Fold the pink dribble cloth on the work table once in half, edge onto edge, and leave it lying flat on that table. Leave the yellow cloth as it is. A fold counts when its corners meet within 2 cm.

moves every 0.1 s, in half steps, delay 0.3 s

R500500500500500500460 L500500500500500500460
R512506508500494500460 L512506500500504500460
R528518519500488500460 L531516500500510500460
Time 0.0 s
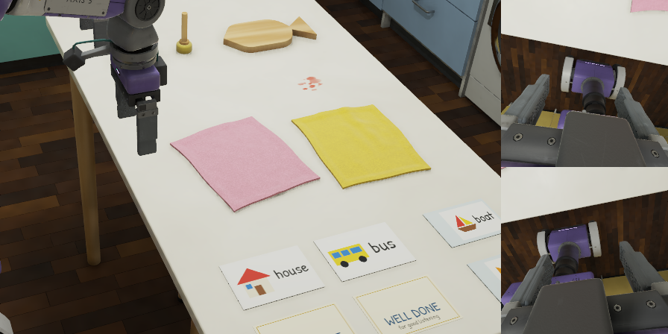C537 R468682515500600500541500409094e412605468 L440686594500600500541500409094e368607592

R549530531500480498460 L551526502500516500460
R566538542499472496460 L566534503500522500460
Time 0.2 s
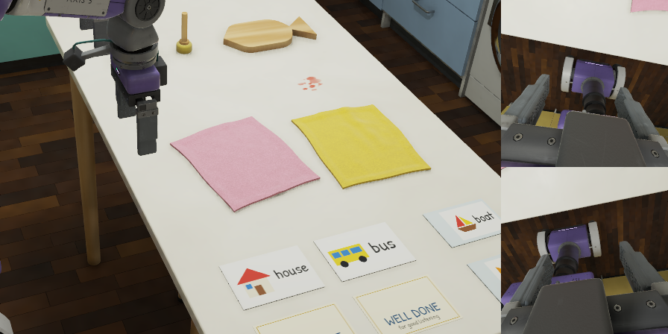C537 R469682515500600500542500409094e412605468 L440686594500600500541500409094e368607592

R573544549499466496470 L574540502500528500472
R577548550500462498500 L580544502500532500500
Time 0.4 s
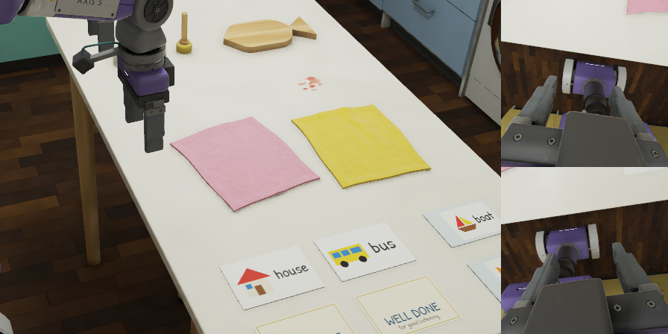C537 R473685518500600500547500412069e416606470 L444689594500600500536500407067e371608592

R582552551499458496500 L582546502500534500500
R582552553499456496500 L582546502500534498500
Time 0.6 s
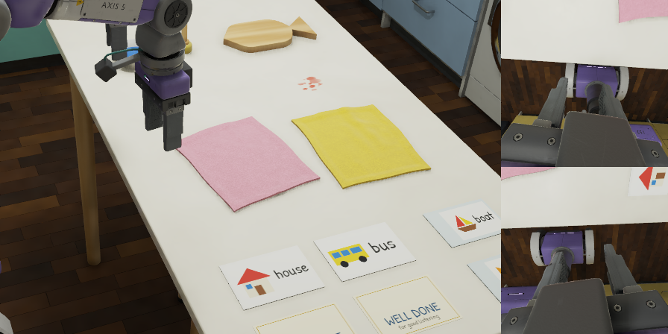C537 R478688521501600500554499416054e423609475 L450692594500600500530500405045e378610593

R580552551499452494500 L580546500500536498500
R578554552501450494500 L580548502502540498500
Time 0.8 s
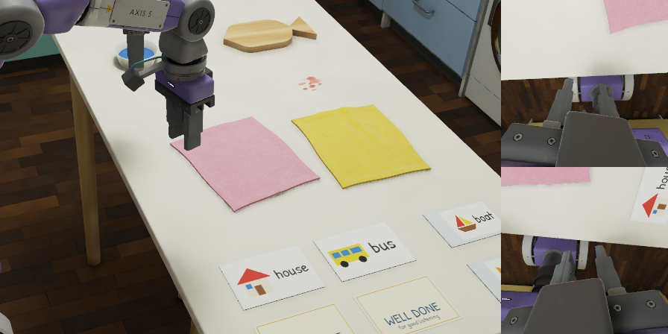C537 R489694528502600500569498427032e431613480 L461698594499600500515500401032e387615593

R575554548501450494500 L576550503502542498500
R570552543499448494500 L569548500500542500500
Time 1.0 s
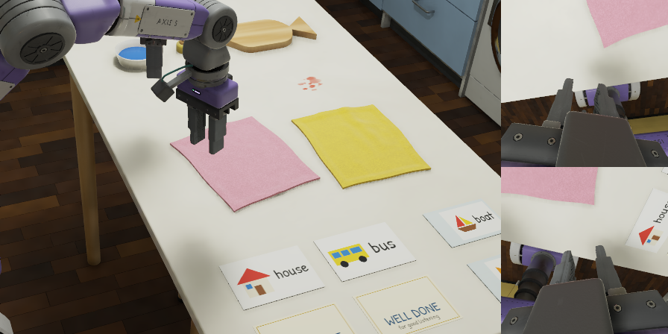C537 R498700534503600499580497440032e439619486 L470703594500600500502500400032e396621593

R563548540499448494500 L564544502500542500500
R556544536499448496500 L557542501500540498500
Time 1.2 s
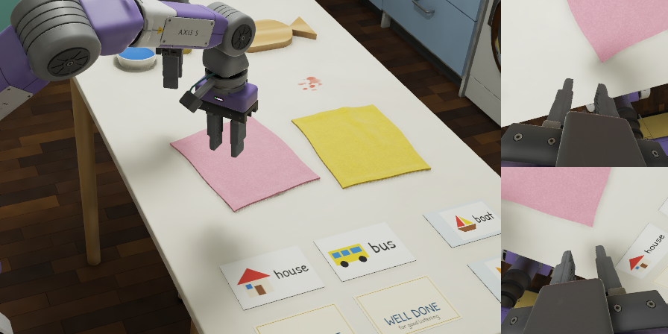C537 R506706540505600500590496457032e446627492 L478708594500600500486500401032e404628593

R549542533501448496500 L549540500500540498500
R542540526501448494500 L541538502500542498500
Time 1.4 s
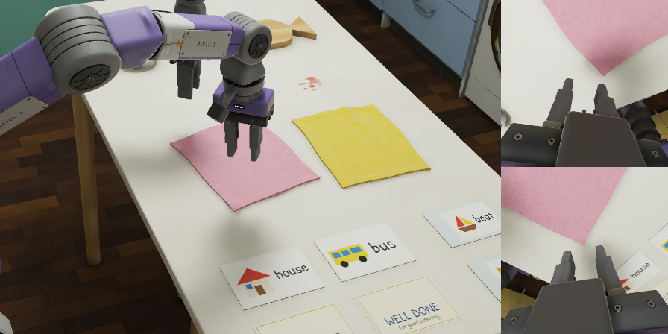C537 R514712544507600501597494476032e452635497 L486713594499600500470500405032e411636593

R533538522499448494500 L533536502502542498500
R526536519499448494500 L527534501502542500500
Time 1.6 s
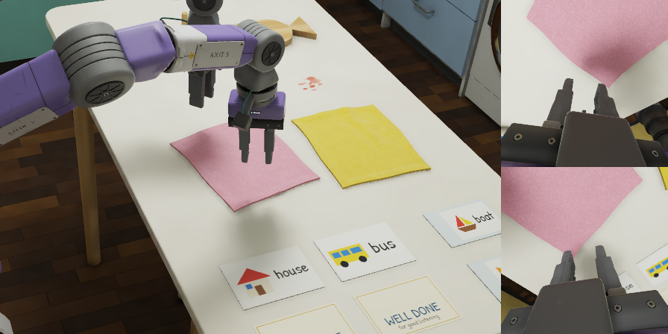C537 R520717548507600502600493495032e456643501 L492718594500600500456499410032e417645591

R519530514499452494500 L520530500500538500500
R514524507499458496500 L512524500500532500500
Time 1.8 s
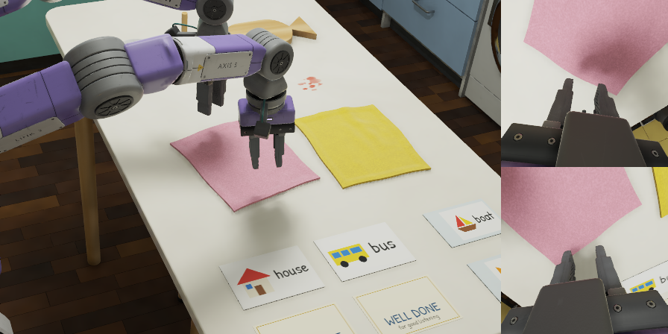C537 R523720550508600504599491510032e458650504 L495721594500600499445499417032e421652590

R507518507500466498500 L506518501500526500500
R503514504500474498500 L504512499500520500500
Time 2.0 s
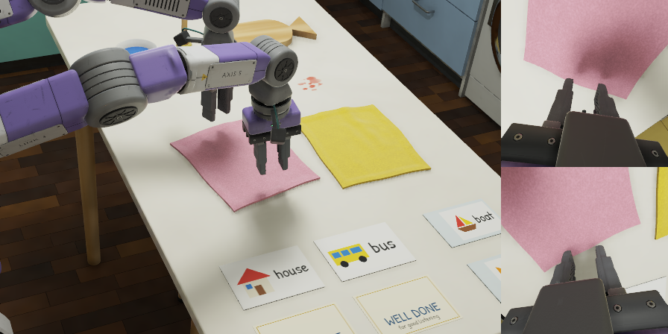C537 R526725553509599505593489534032e460656507 L499726594500600500430500429032e424658588

R502508500500486498500 L502508500500512498500
hold
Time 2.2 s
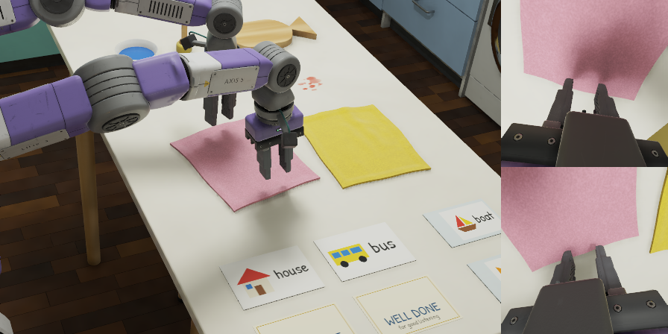C537 R528728554510599506587489548032e460659508 L500728595499600500422499438032e426662587

hold
L500500500
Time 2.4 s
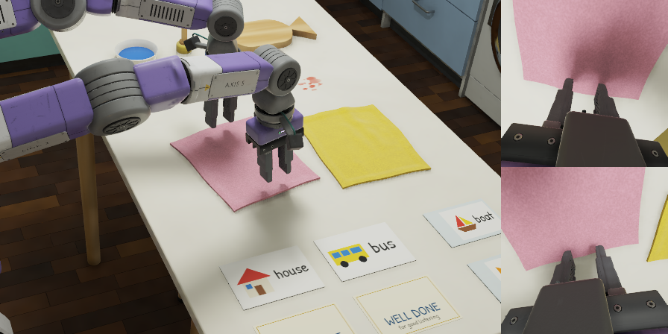C537 R528729554510599506583488554032e461661508 L500729595499600500419499442032e426664586

hold
R496506503 L502508498
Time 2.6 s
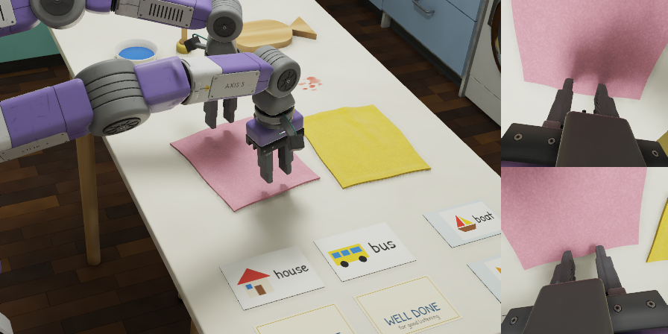C537 R528729554510599507582488556032e461661508 L500730595500600500417500444032e426663587

R491518508 L504520491
R492528510 L506528489
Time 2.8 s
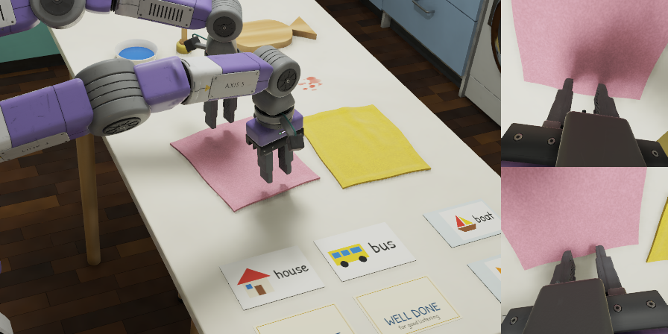C537 R528729554510599507582488556032e461661508 L500730595500600500417500444032e426663587

R495534507 L506530491
R497528505 L503528495
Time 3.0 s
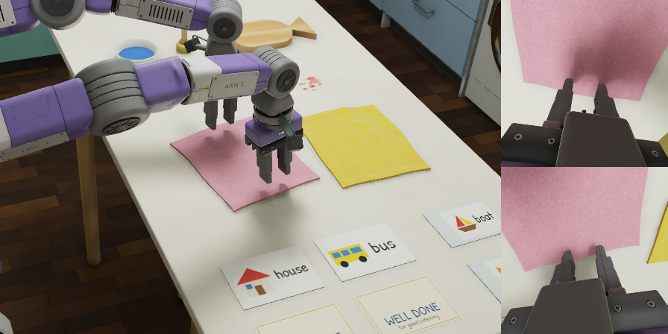C537 R527730554510599507582488556032e461661508 L500731594500600500417500444032e426664587

R498520502 L502520498
R496510499500502500500 L500510500500502500500
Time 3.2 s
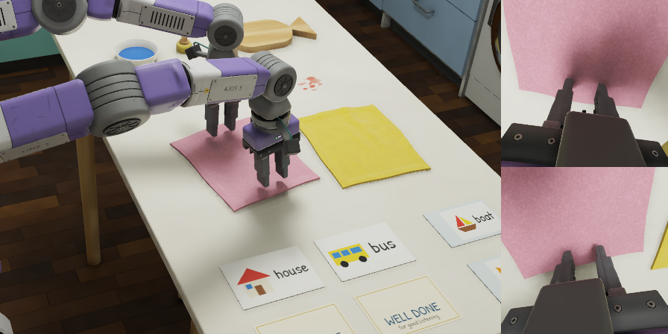C537 R526733555510599507582488556032e461661508 L501734593500600500417500444032e427666586

R493506495499504504500 L500506500500506500500
R488508492496508509500 L500506500500510502500
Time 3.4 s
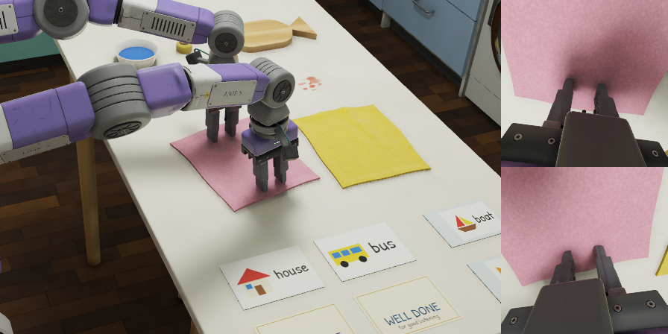C537 R526736556510599507582488556032e461663508 L501736592500600500417500444032e427668585

R484508489492512512500 L500506500500514502500
R481508487492514512500 L500506500500514500500
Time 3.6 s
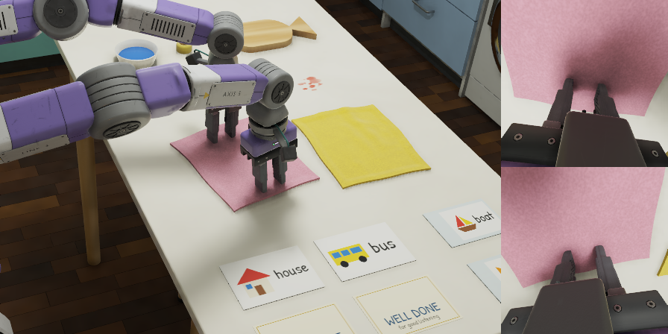C537 R526736555510599506583488555031e461663508 L501737592501600500417500444032e427668585

R484508491494512511500 L500506500500512500500
R489506494496508509500 L500506500500508500500
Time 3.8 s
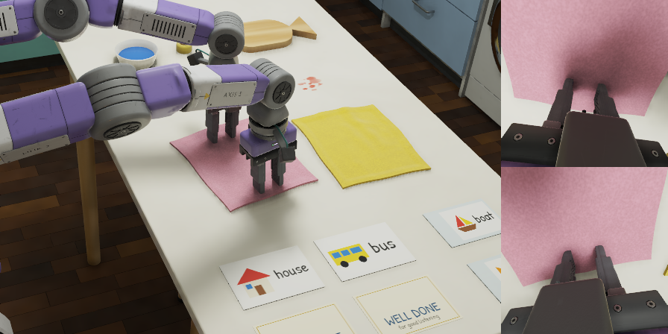C537 R524737554506600504585492552031e461663509 L501737592500600500415500448032e427669585

R493506497
hold
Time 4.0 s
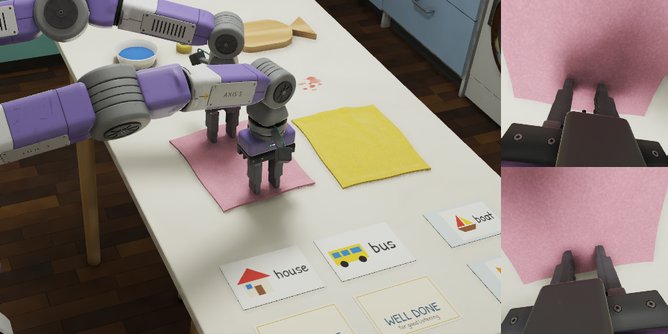C537 R523737553503600501588497547031e461664510 L501737592500600500412500452032e427669585

hold
R498506500500500500469 L500506500500500502468
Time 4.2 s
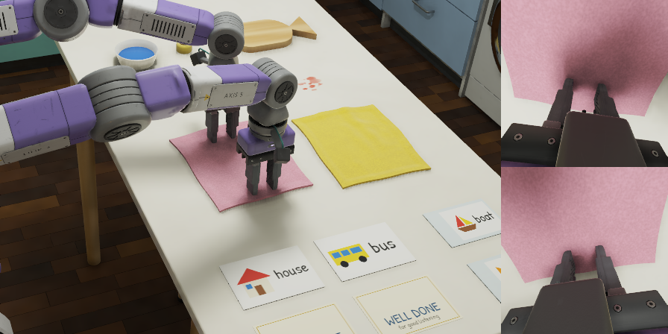C537 R522737553500600500589500545031e461666511 L501737592500600500411500454032e427669585

hold
hold
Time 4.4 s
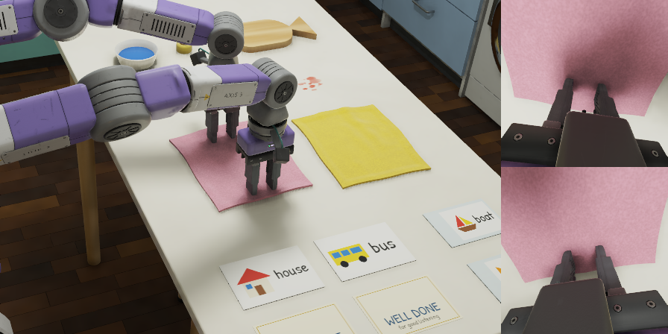C537 R522737553500600500589500545031e461666511 L501737592501600500411500454032e427669585

hold
hold
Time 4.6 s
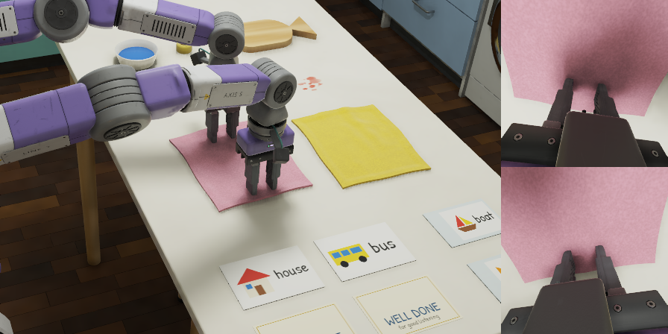C537 R522737553501600500589499545031e461665510 L501737592500600500411500454032e427669585

hold
hold
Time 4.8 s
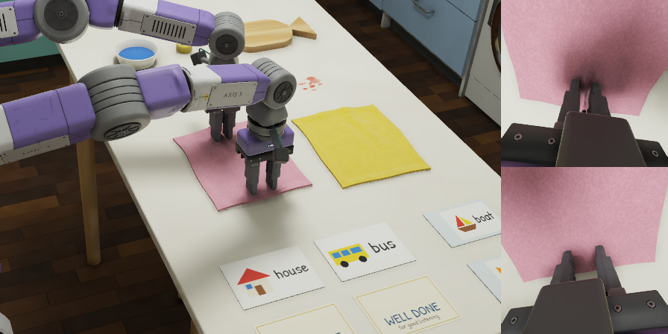C537 R522737553501600500589499545031e461665510 L501737592500600500411500454009e428669584

hold
R502506500
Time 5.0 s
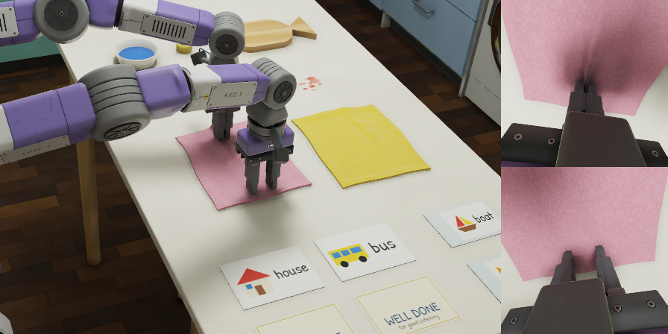C537 R521737553501600500589499545024e461665510 L501737592500600500411500454004e428669584

hold
hold
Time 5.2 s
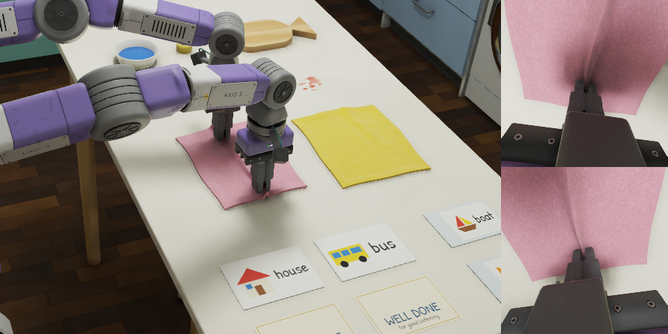C537 R521737553500600500589500545004e461665510 L501737592500600500411500454004e428669584

R502498500 L500498500
R502488500 L500488500500500500500
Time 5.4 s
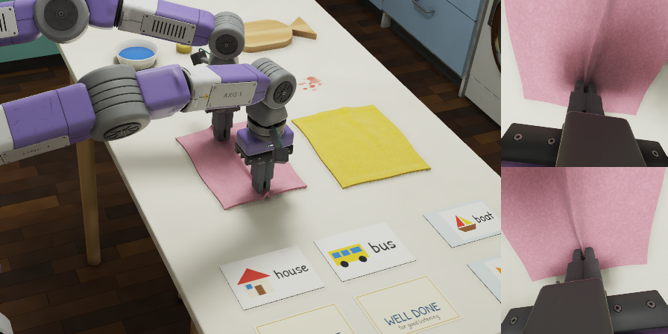C537 R521737553500600500589500545004e461665510 L501737592500600500411500454004e428669584

R502470500500500498500 L500470500500500498500
R502452500502500498500 L500454500501500496500
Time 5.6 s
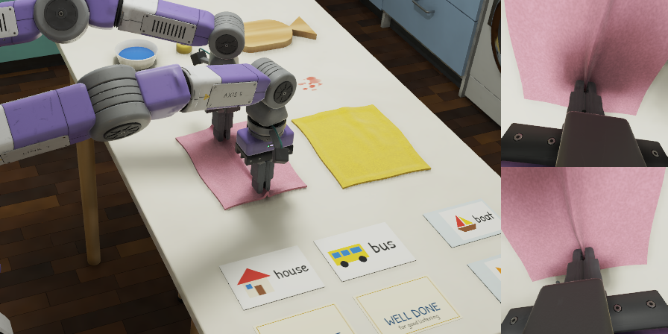C537 R521737553500600500589500545004e461665510 L501737592500600500411500454004e428669584

R502442502503500495500 L502442502503502495500
R505436503503500493500 L505434503503502495500
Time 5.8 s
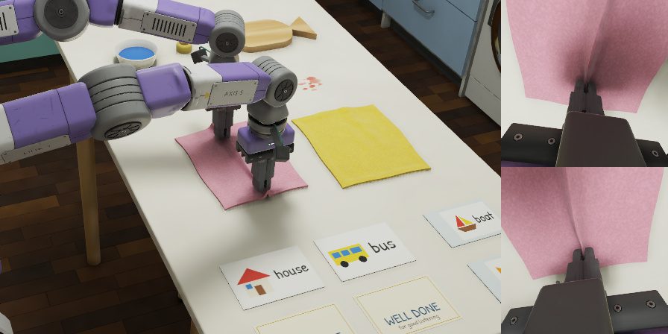C537 R522735553500600500589500545004e461665510 L502735592500600500411500454004e427668585

R509434504503500493500 L509434504505500493500
R514438507504500491500 L513438505506500491500
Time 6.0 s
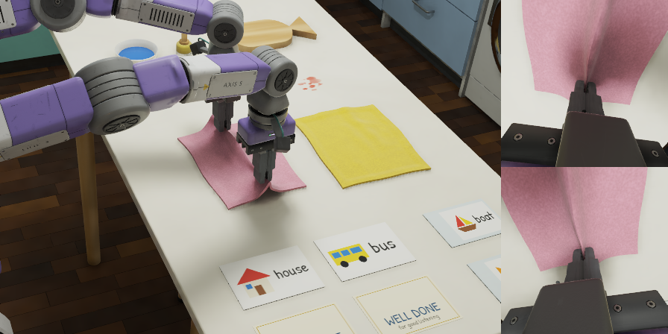C537 R522731553501600501589499545004e460661510 L502731592502600501411502454004e426664585

R516450509506500489500 L516450507506500489500
R516462507506500491500 L516462509504500489500
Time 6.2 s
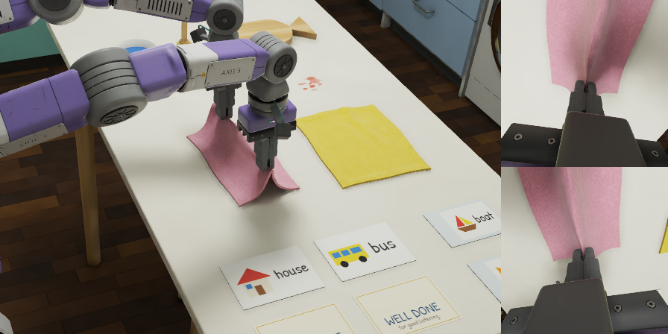C537 R523722553504600502589495545004e459657509 L502722593504600502411505455004e425660585

R509478506505500493500 L511476506503500493500
R505490503
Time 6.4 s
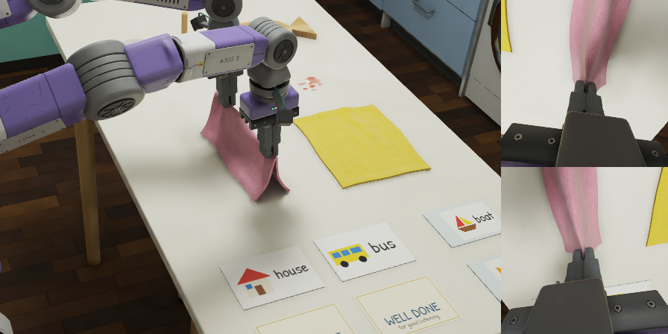C537 R524717554507600503589492545004e458654509 L503717593507600504411508455004e425657585

hold
hold
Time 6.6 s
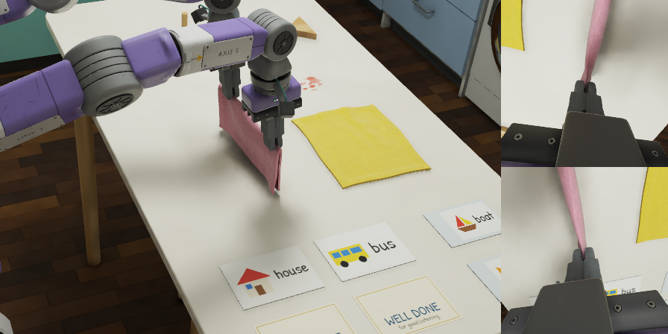C537 R525713554511599506588488545004e458652508 L505712594511599506412513455004e424654585

L500500502
hold
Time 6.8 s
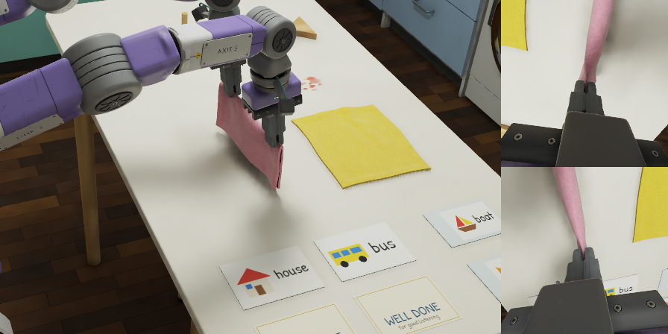C537 R526711555512599507588486545004e457651508 L506711594512599506412513455004e424654584

hold
hold
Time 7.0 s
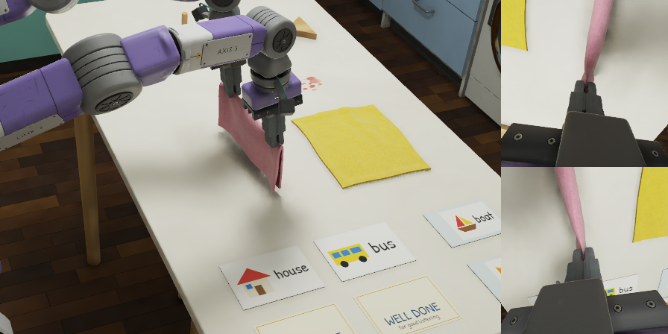C537 R526711555512599507588486545004e457651508 L506711594512599506412514455004e424654584

hold
hold
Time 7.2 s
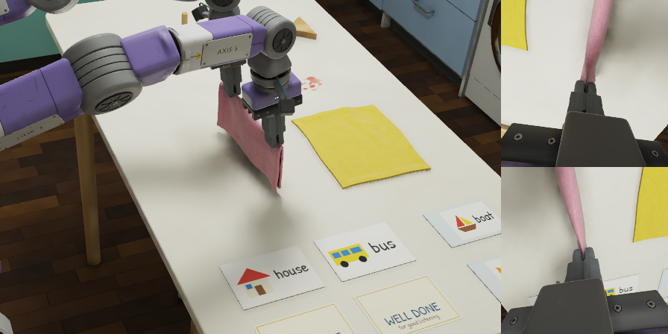C537 R526711555512599507588486545004e457651508 L506711594512599506412514455004e424654584

hold
hold
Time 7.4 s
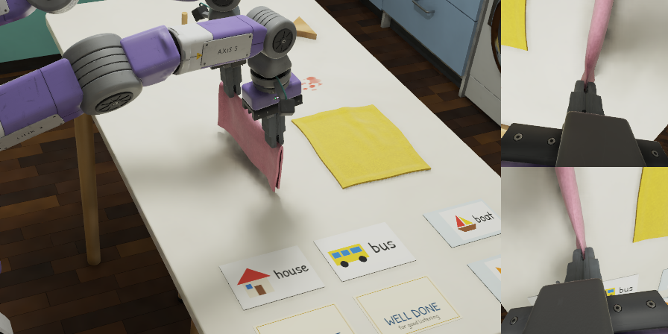C537 R526711555512599507588486545004e457651508 L506711594512599506412513455004e424654584

hold
hold
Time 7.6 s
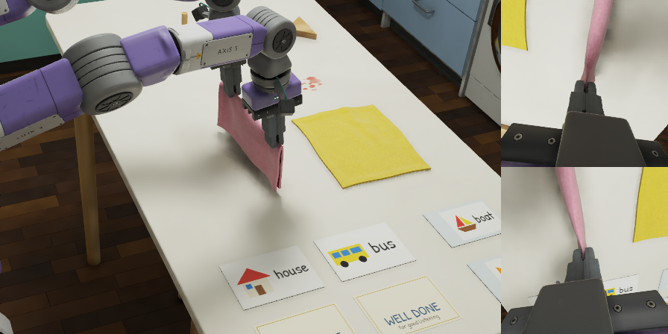C537 R526711555512599507588486545004e457651508 L506711594512599506412513455004e424654584

R493506495503500493500 L491506496505500493500
R482514489506500489500 L482514489507500486500
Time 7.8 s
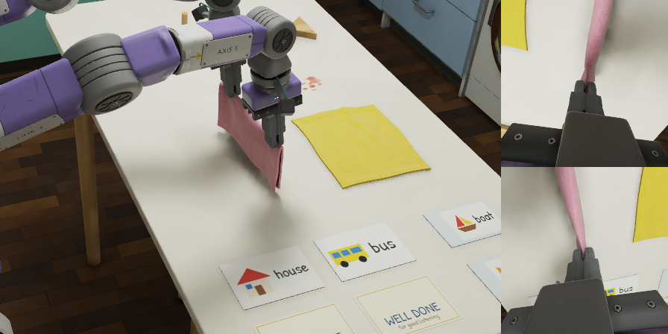C537 R526711555512599507588486545004e457651508 L506711594512599506412513455004e424654584

R470518484509500484500e485438436 L469518486509500484500
R464528481510500480500e479438435 L464528481509500482500
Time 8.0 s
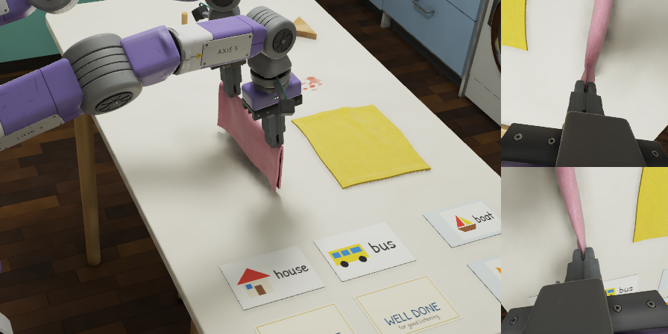C537 R526711555512599507588486545004e457651508 L506711594512599506412513455004e424654584

R459536480510500480500 L459538478510500480500e455438509
R454540477510500480500 L454542477510500480500
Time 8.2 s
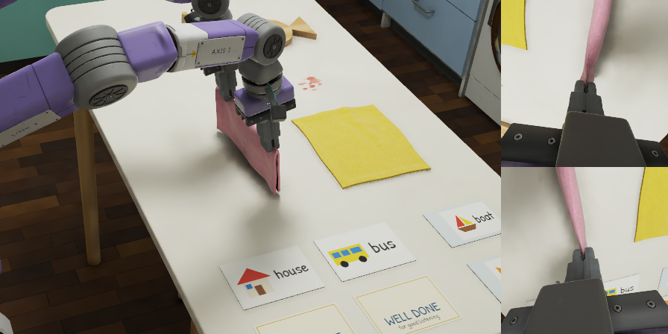C537 R523714553518598509587480544004e456645502 L503714593518598510413521456004e419646587

R453544477511500482500 L453542477509500482500
R454544477509500484500 L454542477509500484500
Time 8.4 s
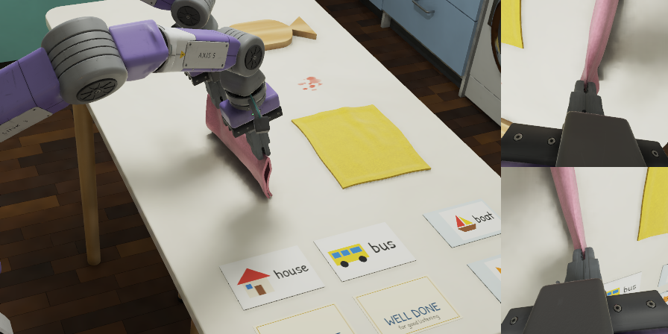C537 R519717551526596513585471543004e454638495 L499717591526596514415529456004e414638589

R456542476507500486500 L456542476507500486500
R457536478505500487500 L456538476505500487500
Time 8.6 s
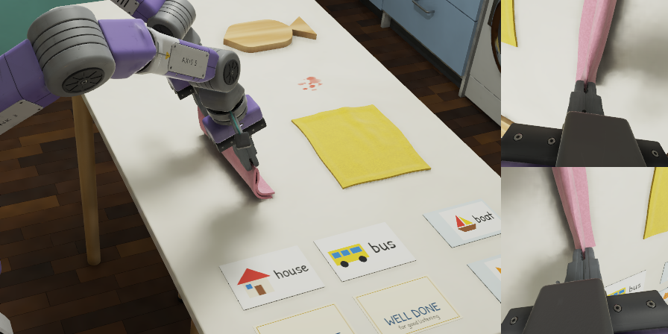C537 R515720549532594516583465542004e451633491 L495721589531593516417536457004e410633589

R462530481506500489500 L459530480506500489500
R469520486505500493500e467478551 L468522484505500493500
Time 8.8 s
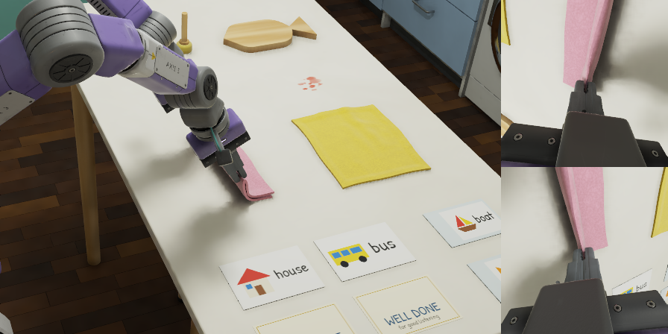C537 R510725547538591519581458541004e447628491 L490725587538591519419542459004e408628585

R473518485e490492510 L477516488503500495500
R476516484500502498500e510504469 L480512490
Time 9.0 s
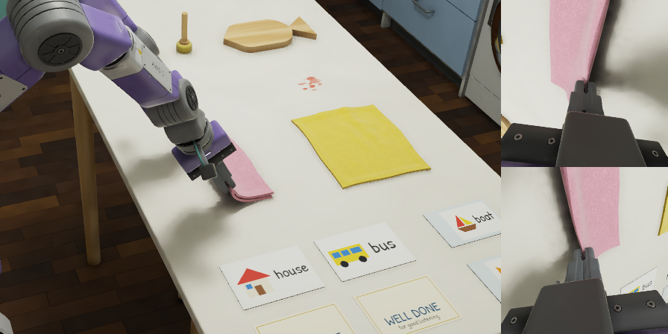C537 R505730544543587522578452540004e444625494 L484730583543588522422548460004e407625579

R479510488501502496500e517506454 L477510488502498498500
R482504489503500495500e514506458 L478508490503498495500
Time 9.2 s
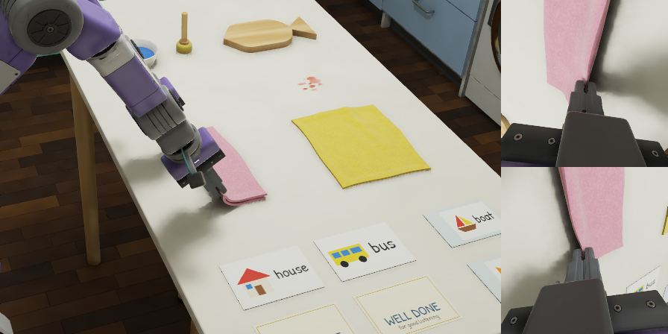C537 R501732542545586523577450540004e440622500 L481732582545586523423551461004e407624571

R489502494 L486504493
L495502497
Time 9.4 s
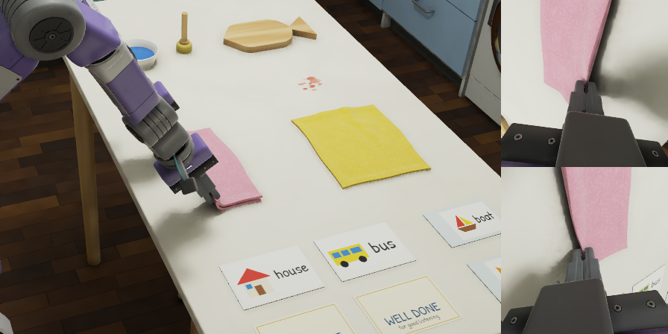C537 R498734541545586523577449539004e441622497 L479734581546586523423551461004e407623566

hold
hold
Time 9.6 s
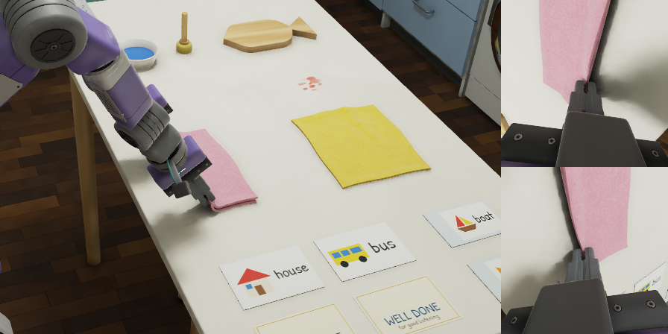C537 R496734540547585524576448539004e442623493 L476734579547585524424553462004e407623562

R500500500500500498524 L500500500500500500524
hold
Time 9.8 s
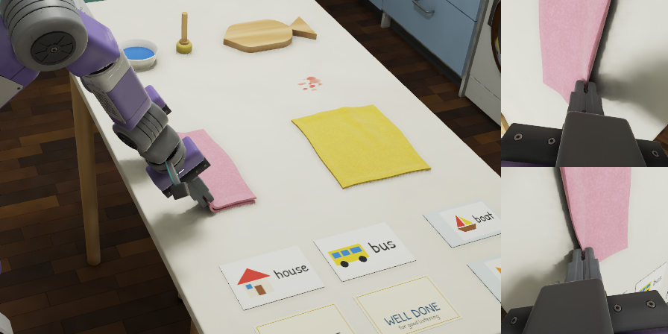C537 R496735540547585524576448539004e442623492 L476735579547585524425553462004e407622561

hold
hold
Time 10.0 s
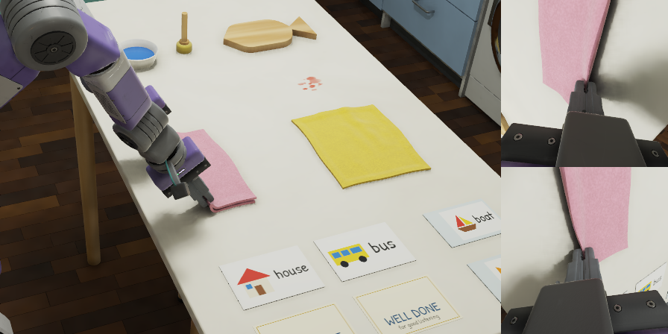C537 R496735540547585524576447539004e442623492 L476735579547585524424553462004e407622561

hold
hold
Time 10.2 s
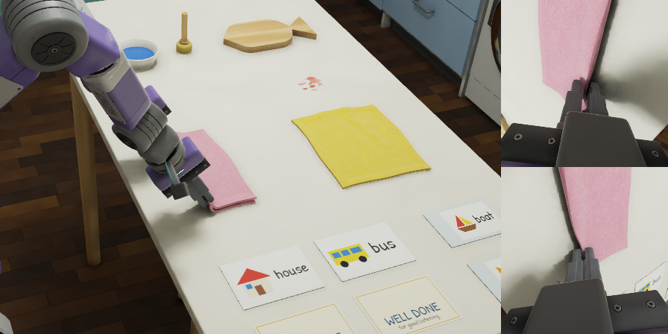C537 R496735540547585524575447539011e442623492 L476735579547585524424553461019e407623562

hold
R498500498499500504500 L496500499497500505500e499498496
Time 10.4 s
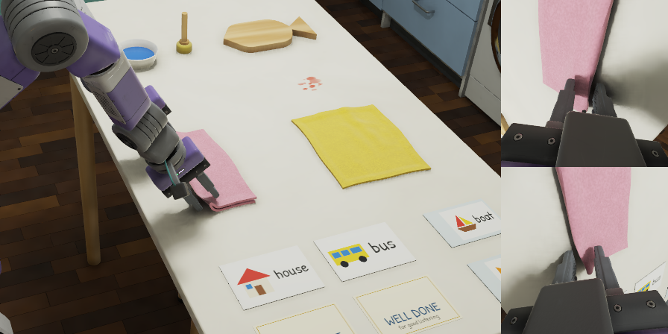C537 R496735540547585524575447539028e443623492 L476735579547585524424553462028e407623562

R493502495496500511500 L496500499494500509500e498498511
R495498497494500511500e472484553 L497500496494500511500
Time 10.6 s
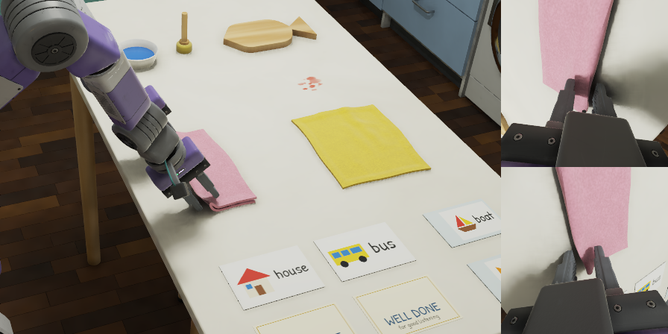C537 R496735540547585524575447539028e443623492 L476735579547585524425553462028e407623562

R500496500494500509500e488494523 L496502499494500511500
R498500500494500511500e512506479 L494500499494500511500
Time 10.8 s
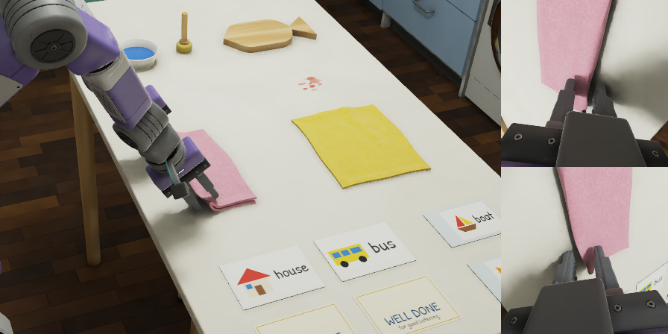C537 R496735539545586523577449539028e442623492 L476735579545586523423551461028e407622561

R495504493493500514500 L495500495495502513500
R493502495493500514500 L495500495493502514500
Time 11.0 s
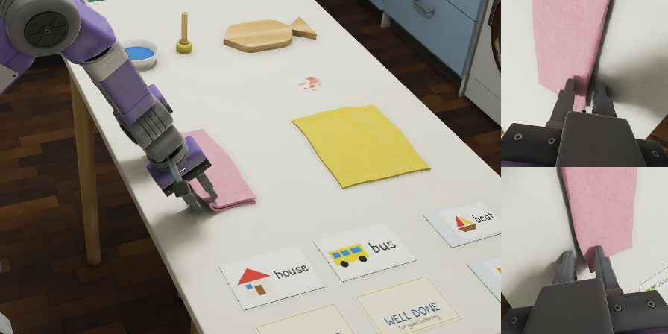C537 R495734539542588521579453540028e439621498 L475735579541589521421546459028e407622566

R489502498491500518500 L491502498491500518500
R489504496488500523500 L491504498488500523500
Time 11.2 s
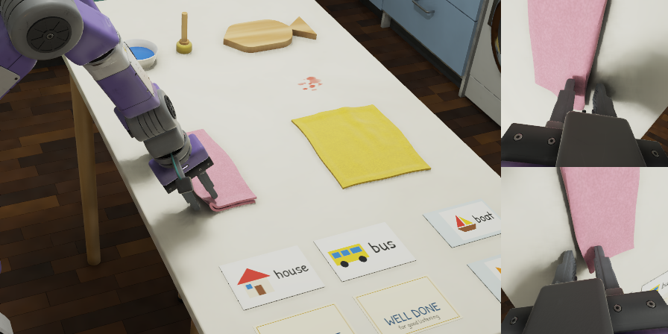C537 R495734539539590520580457541028e440622496 L475735579538590520420543459028e406623572

R491508494489500525500 L491508494486500523500
R491508496488498523500 L493508495488500521500
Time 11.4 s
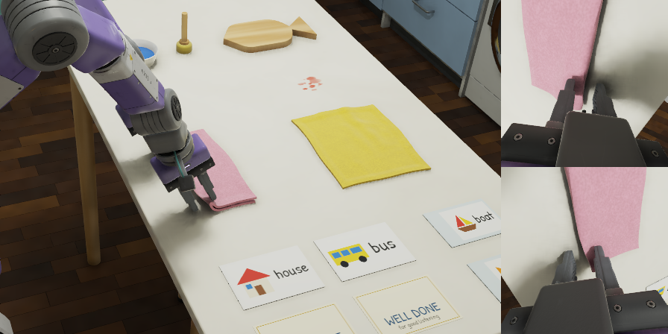C537 R495735538534592517582462542028e443623492 L474735578533593517417538458028e406624578

R493508497491498518500 L495508497491500518500
R496506499493500514500 L496506499493500514500
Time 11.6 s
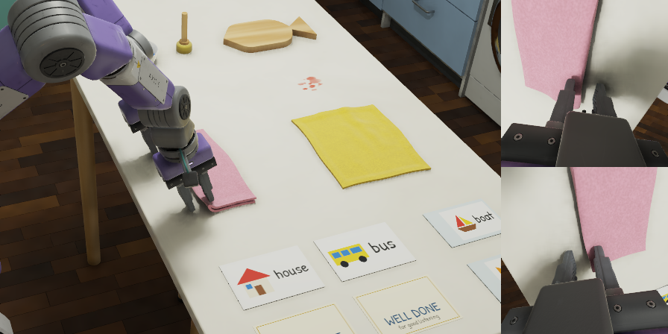C537 R493735538524596512586473543028e445626489 L473735578523596512414526456028e407626584

R498492498 L498492498495500507500
R500472500498500502500 L498474500
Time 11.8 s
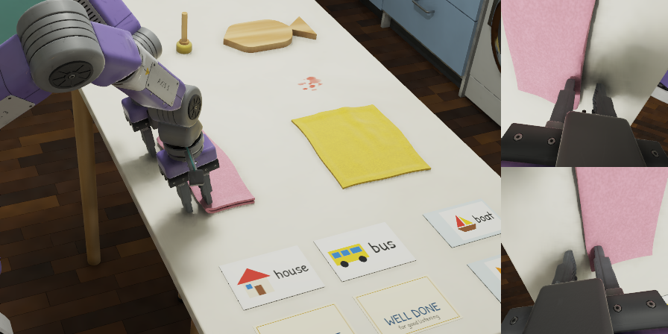C537 R492736538517598509587481545028e448629488 L472736577517598509413520455028e408629588

R504452497 L497454505
R509438492 L500438510
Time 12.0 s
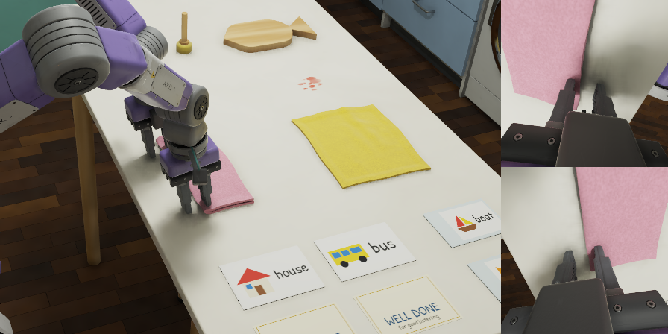C537 R492736537511599506588487545028e450631488 L472736577511599506412513455028e409631590

R513430491 L501428516
R518428488 L500428522
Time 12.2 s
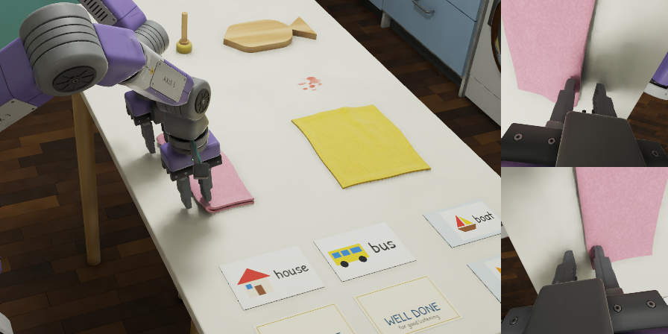C537 R492732537511599505588488545028e449630487 L471733577511599505412512455028e408630590

R524430485 L502430528
R527434482 L502432532
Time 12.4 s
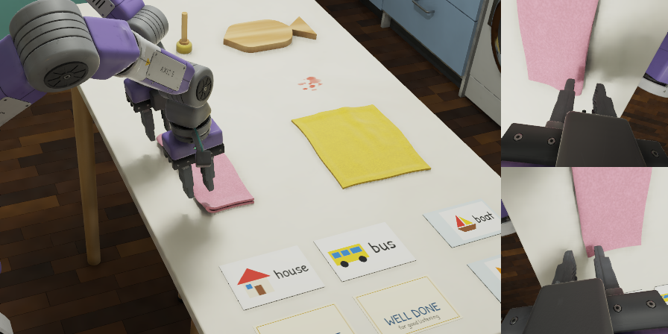C537 R493725536511599505588488545028e447627485 L472725579511599505412513455028e405627591

R525446485 L504444528
R520460490 L502460522
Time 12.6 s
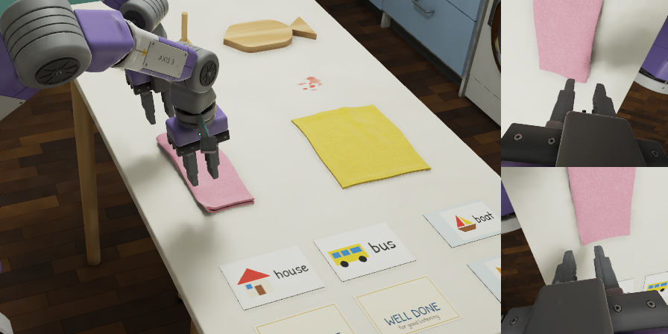C537 R495717535511599505588488545028e445625483 L472717581511599505412513455028e401624592

R513478493 L501480514
L501494506
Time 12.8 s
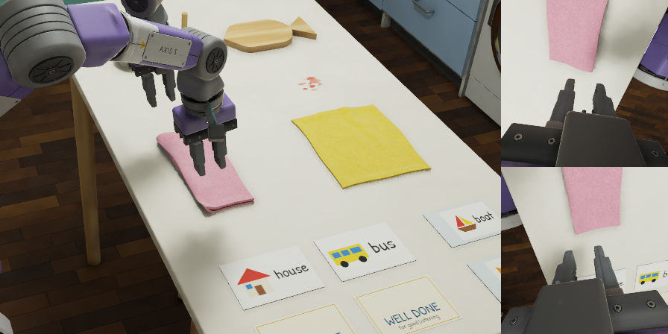C537 R498710533511599505588488545028e443623481 L472710585511599506412513455028e398622593

hold
hold
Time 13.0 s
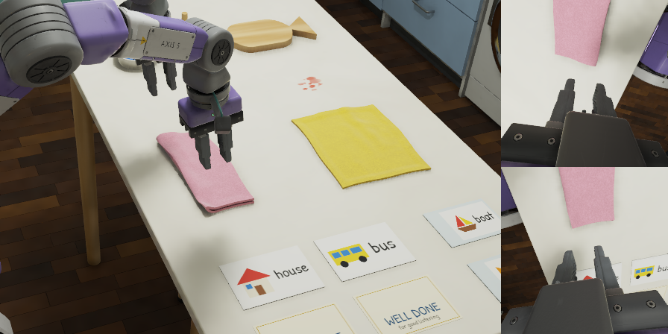C537 R500707532511599505588488545028e442623480 L472707586511599505412513455028e396621594

hold
hold
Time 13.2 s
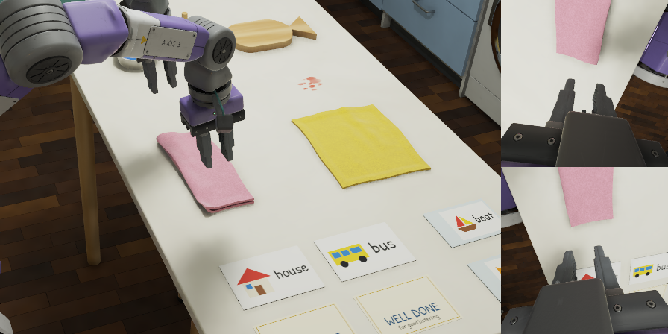C537 R500706532511599505588488545028e442623480 L472706587511599505412513455028e396621594

hold
hold
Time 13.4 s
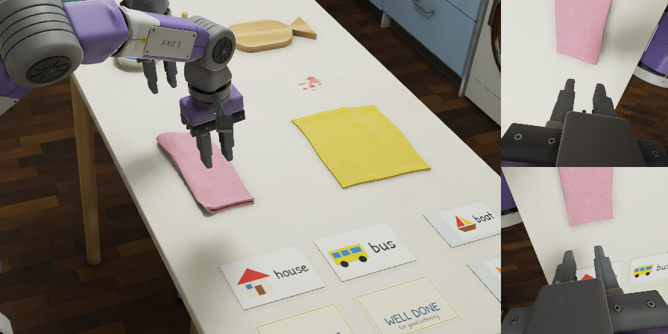C537 R500706532511599505588488545028e442623480 L472706587511599505412513455028e396621594

hold
hold
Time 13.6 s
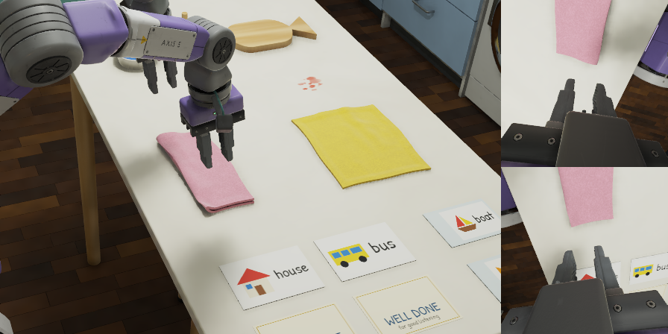C537 R500706532511599505588488545028e442623480 L472706587511599506412513455028e396621594

hold
hold
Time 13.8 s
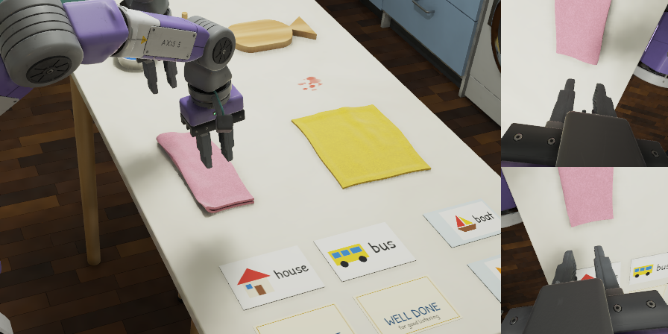C537 R500706532511599505588488545028e442623480 L472706587511599506412513455028e396621594

hold
hold
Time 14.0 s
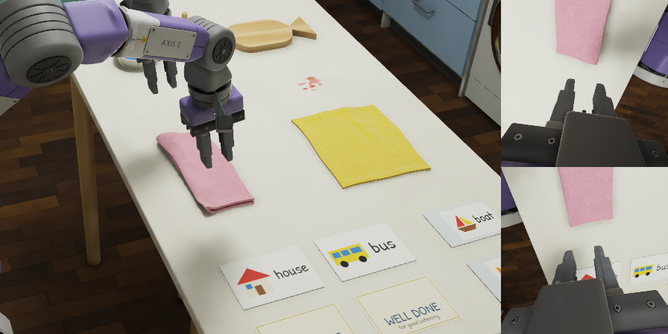C537 R500706532511599505588488545028e442623480 L472706587511599506412513455028e396621594

hold
hold
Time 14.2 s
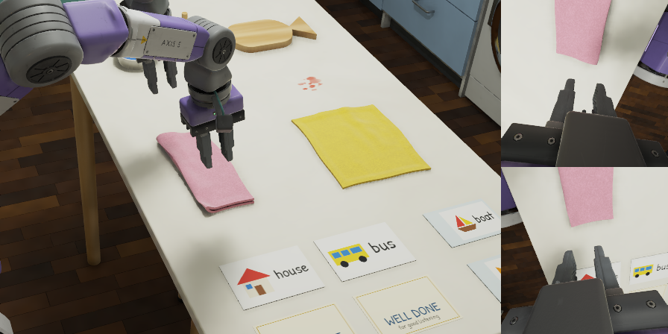C537 R500706532511599505588488545028e442623480 L472706587511599506412513455028e396621594

hold
hold
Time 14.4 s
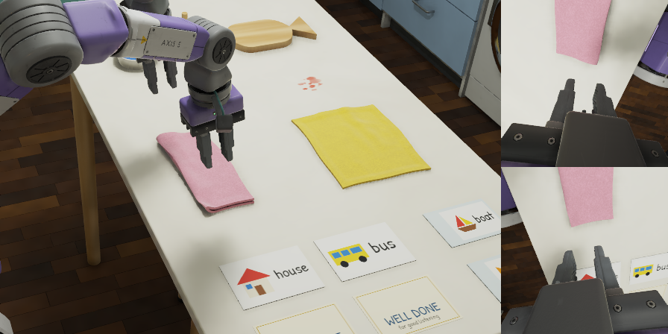C537 R500706532511599505588488545028e442623480 L472706587511599506412513455028e396621594

done
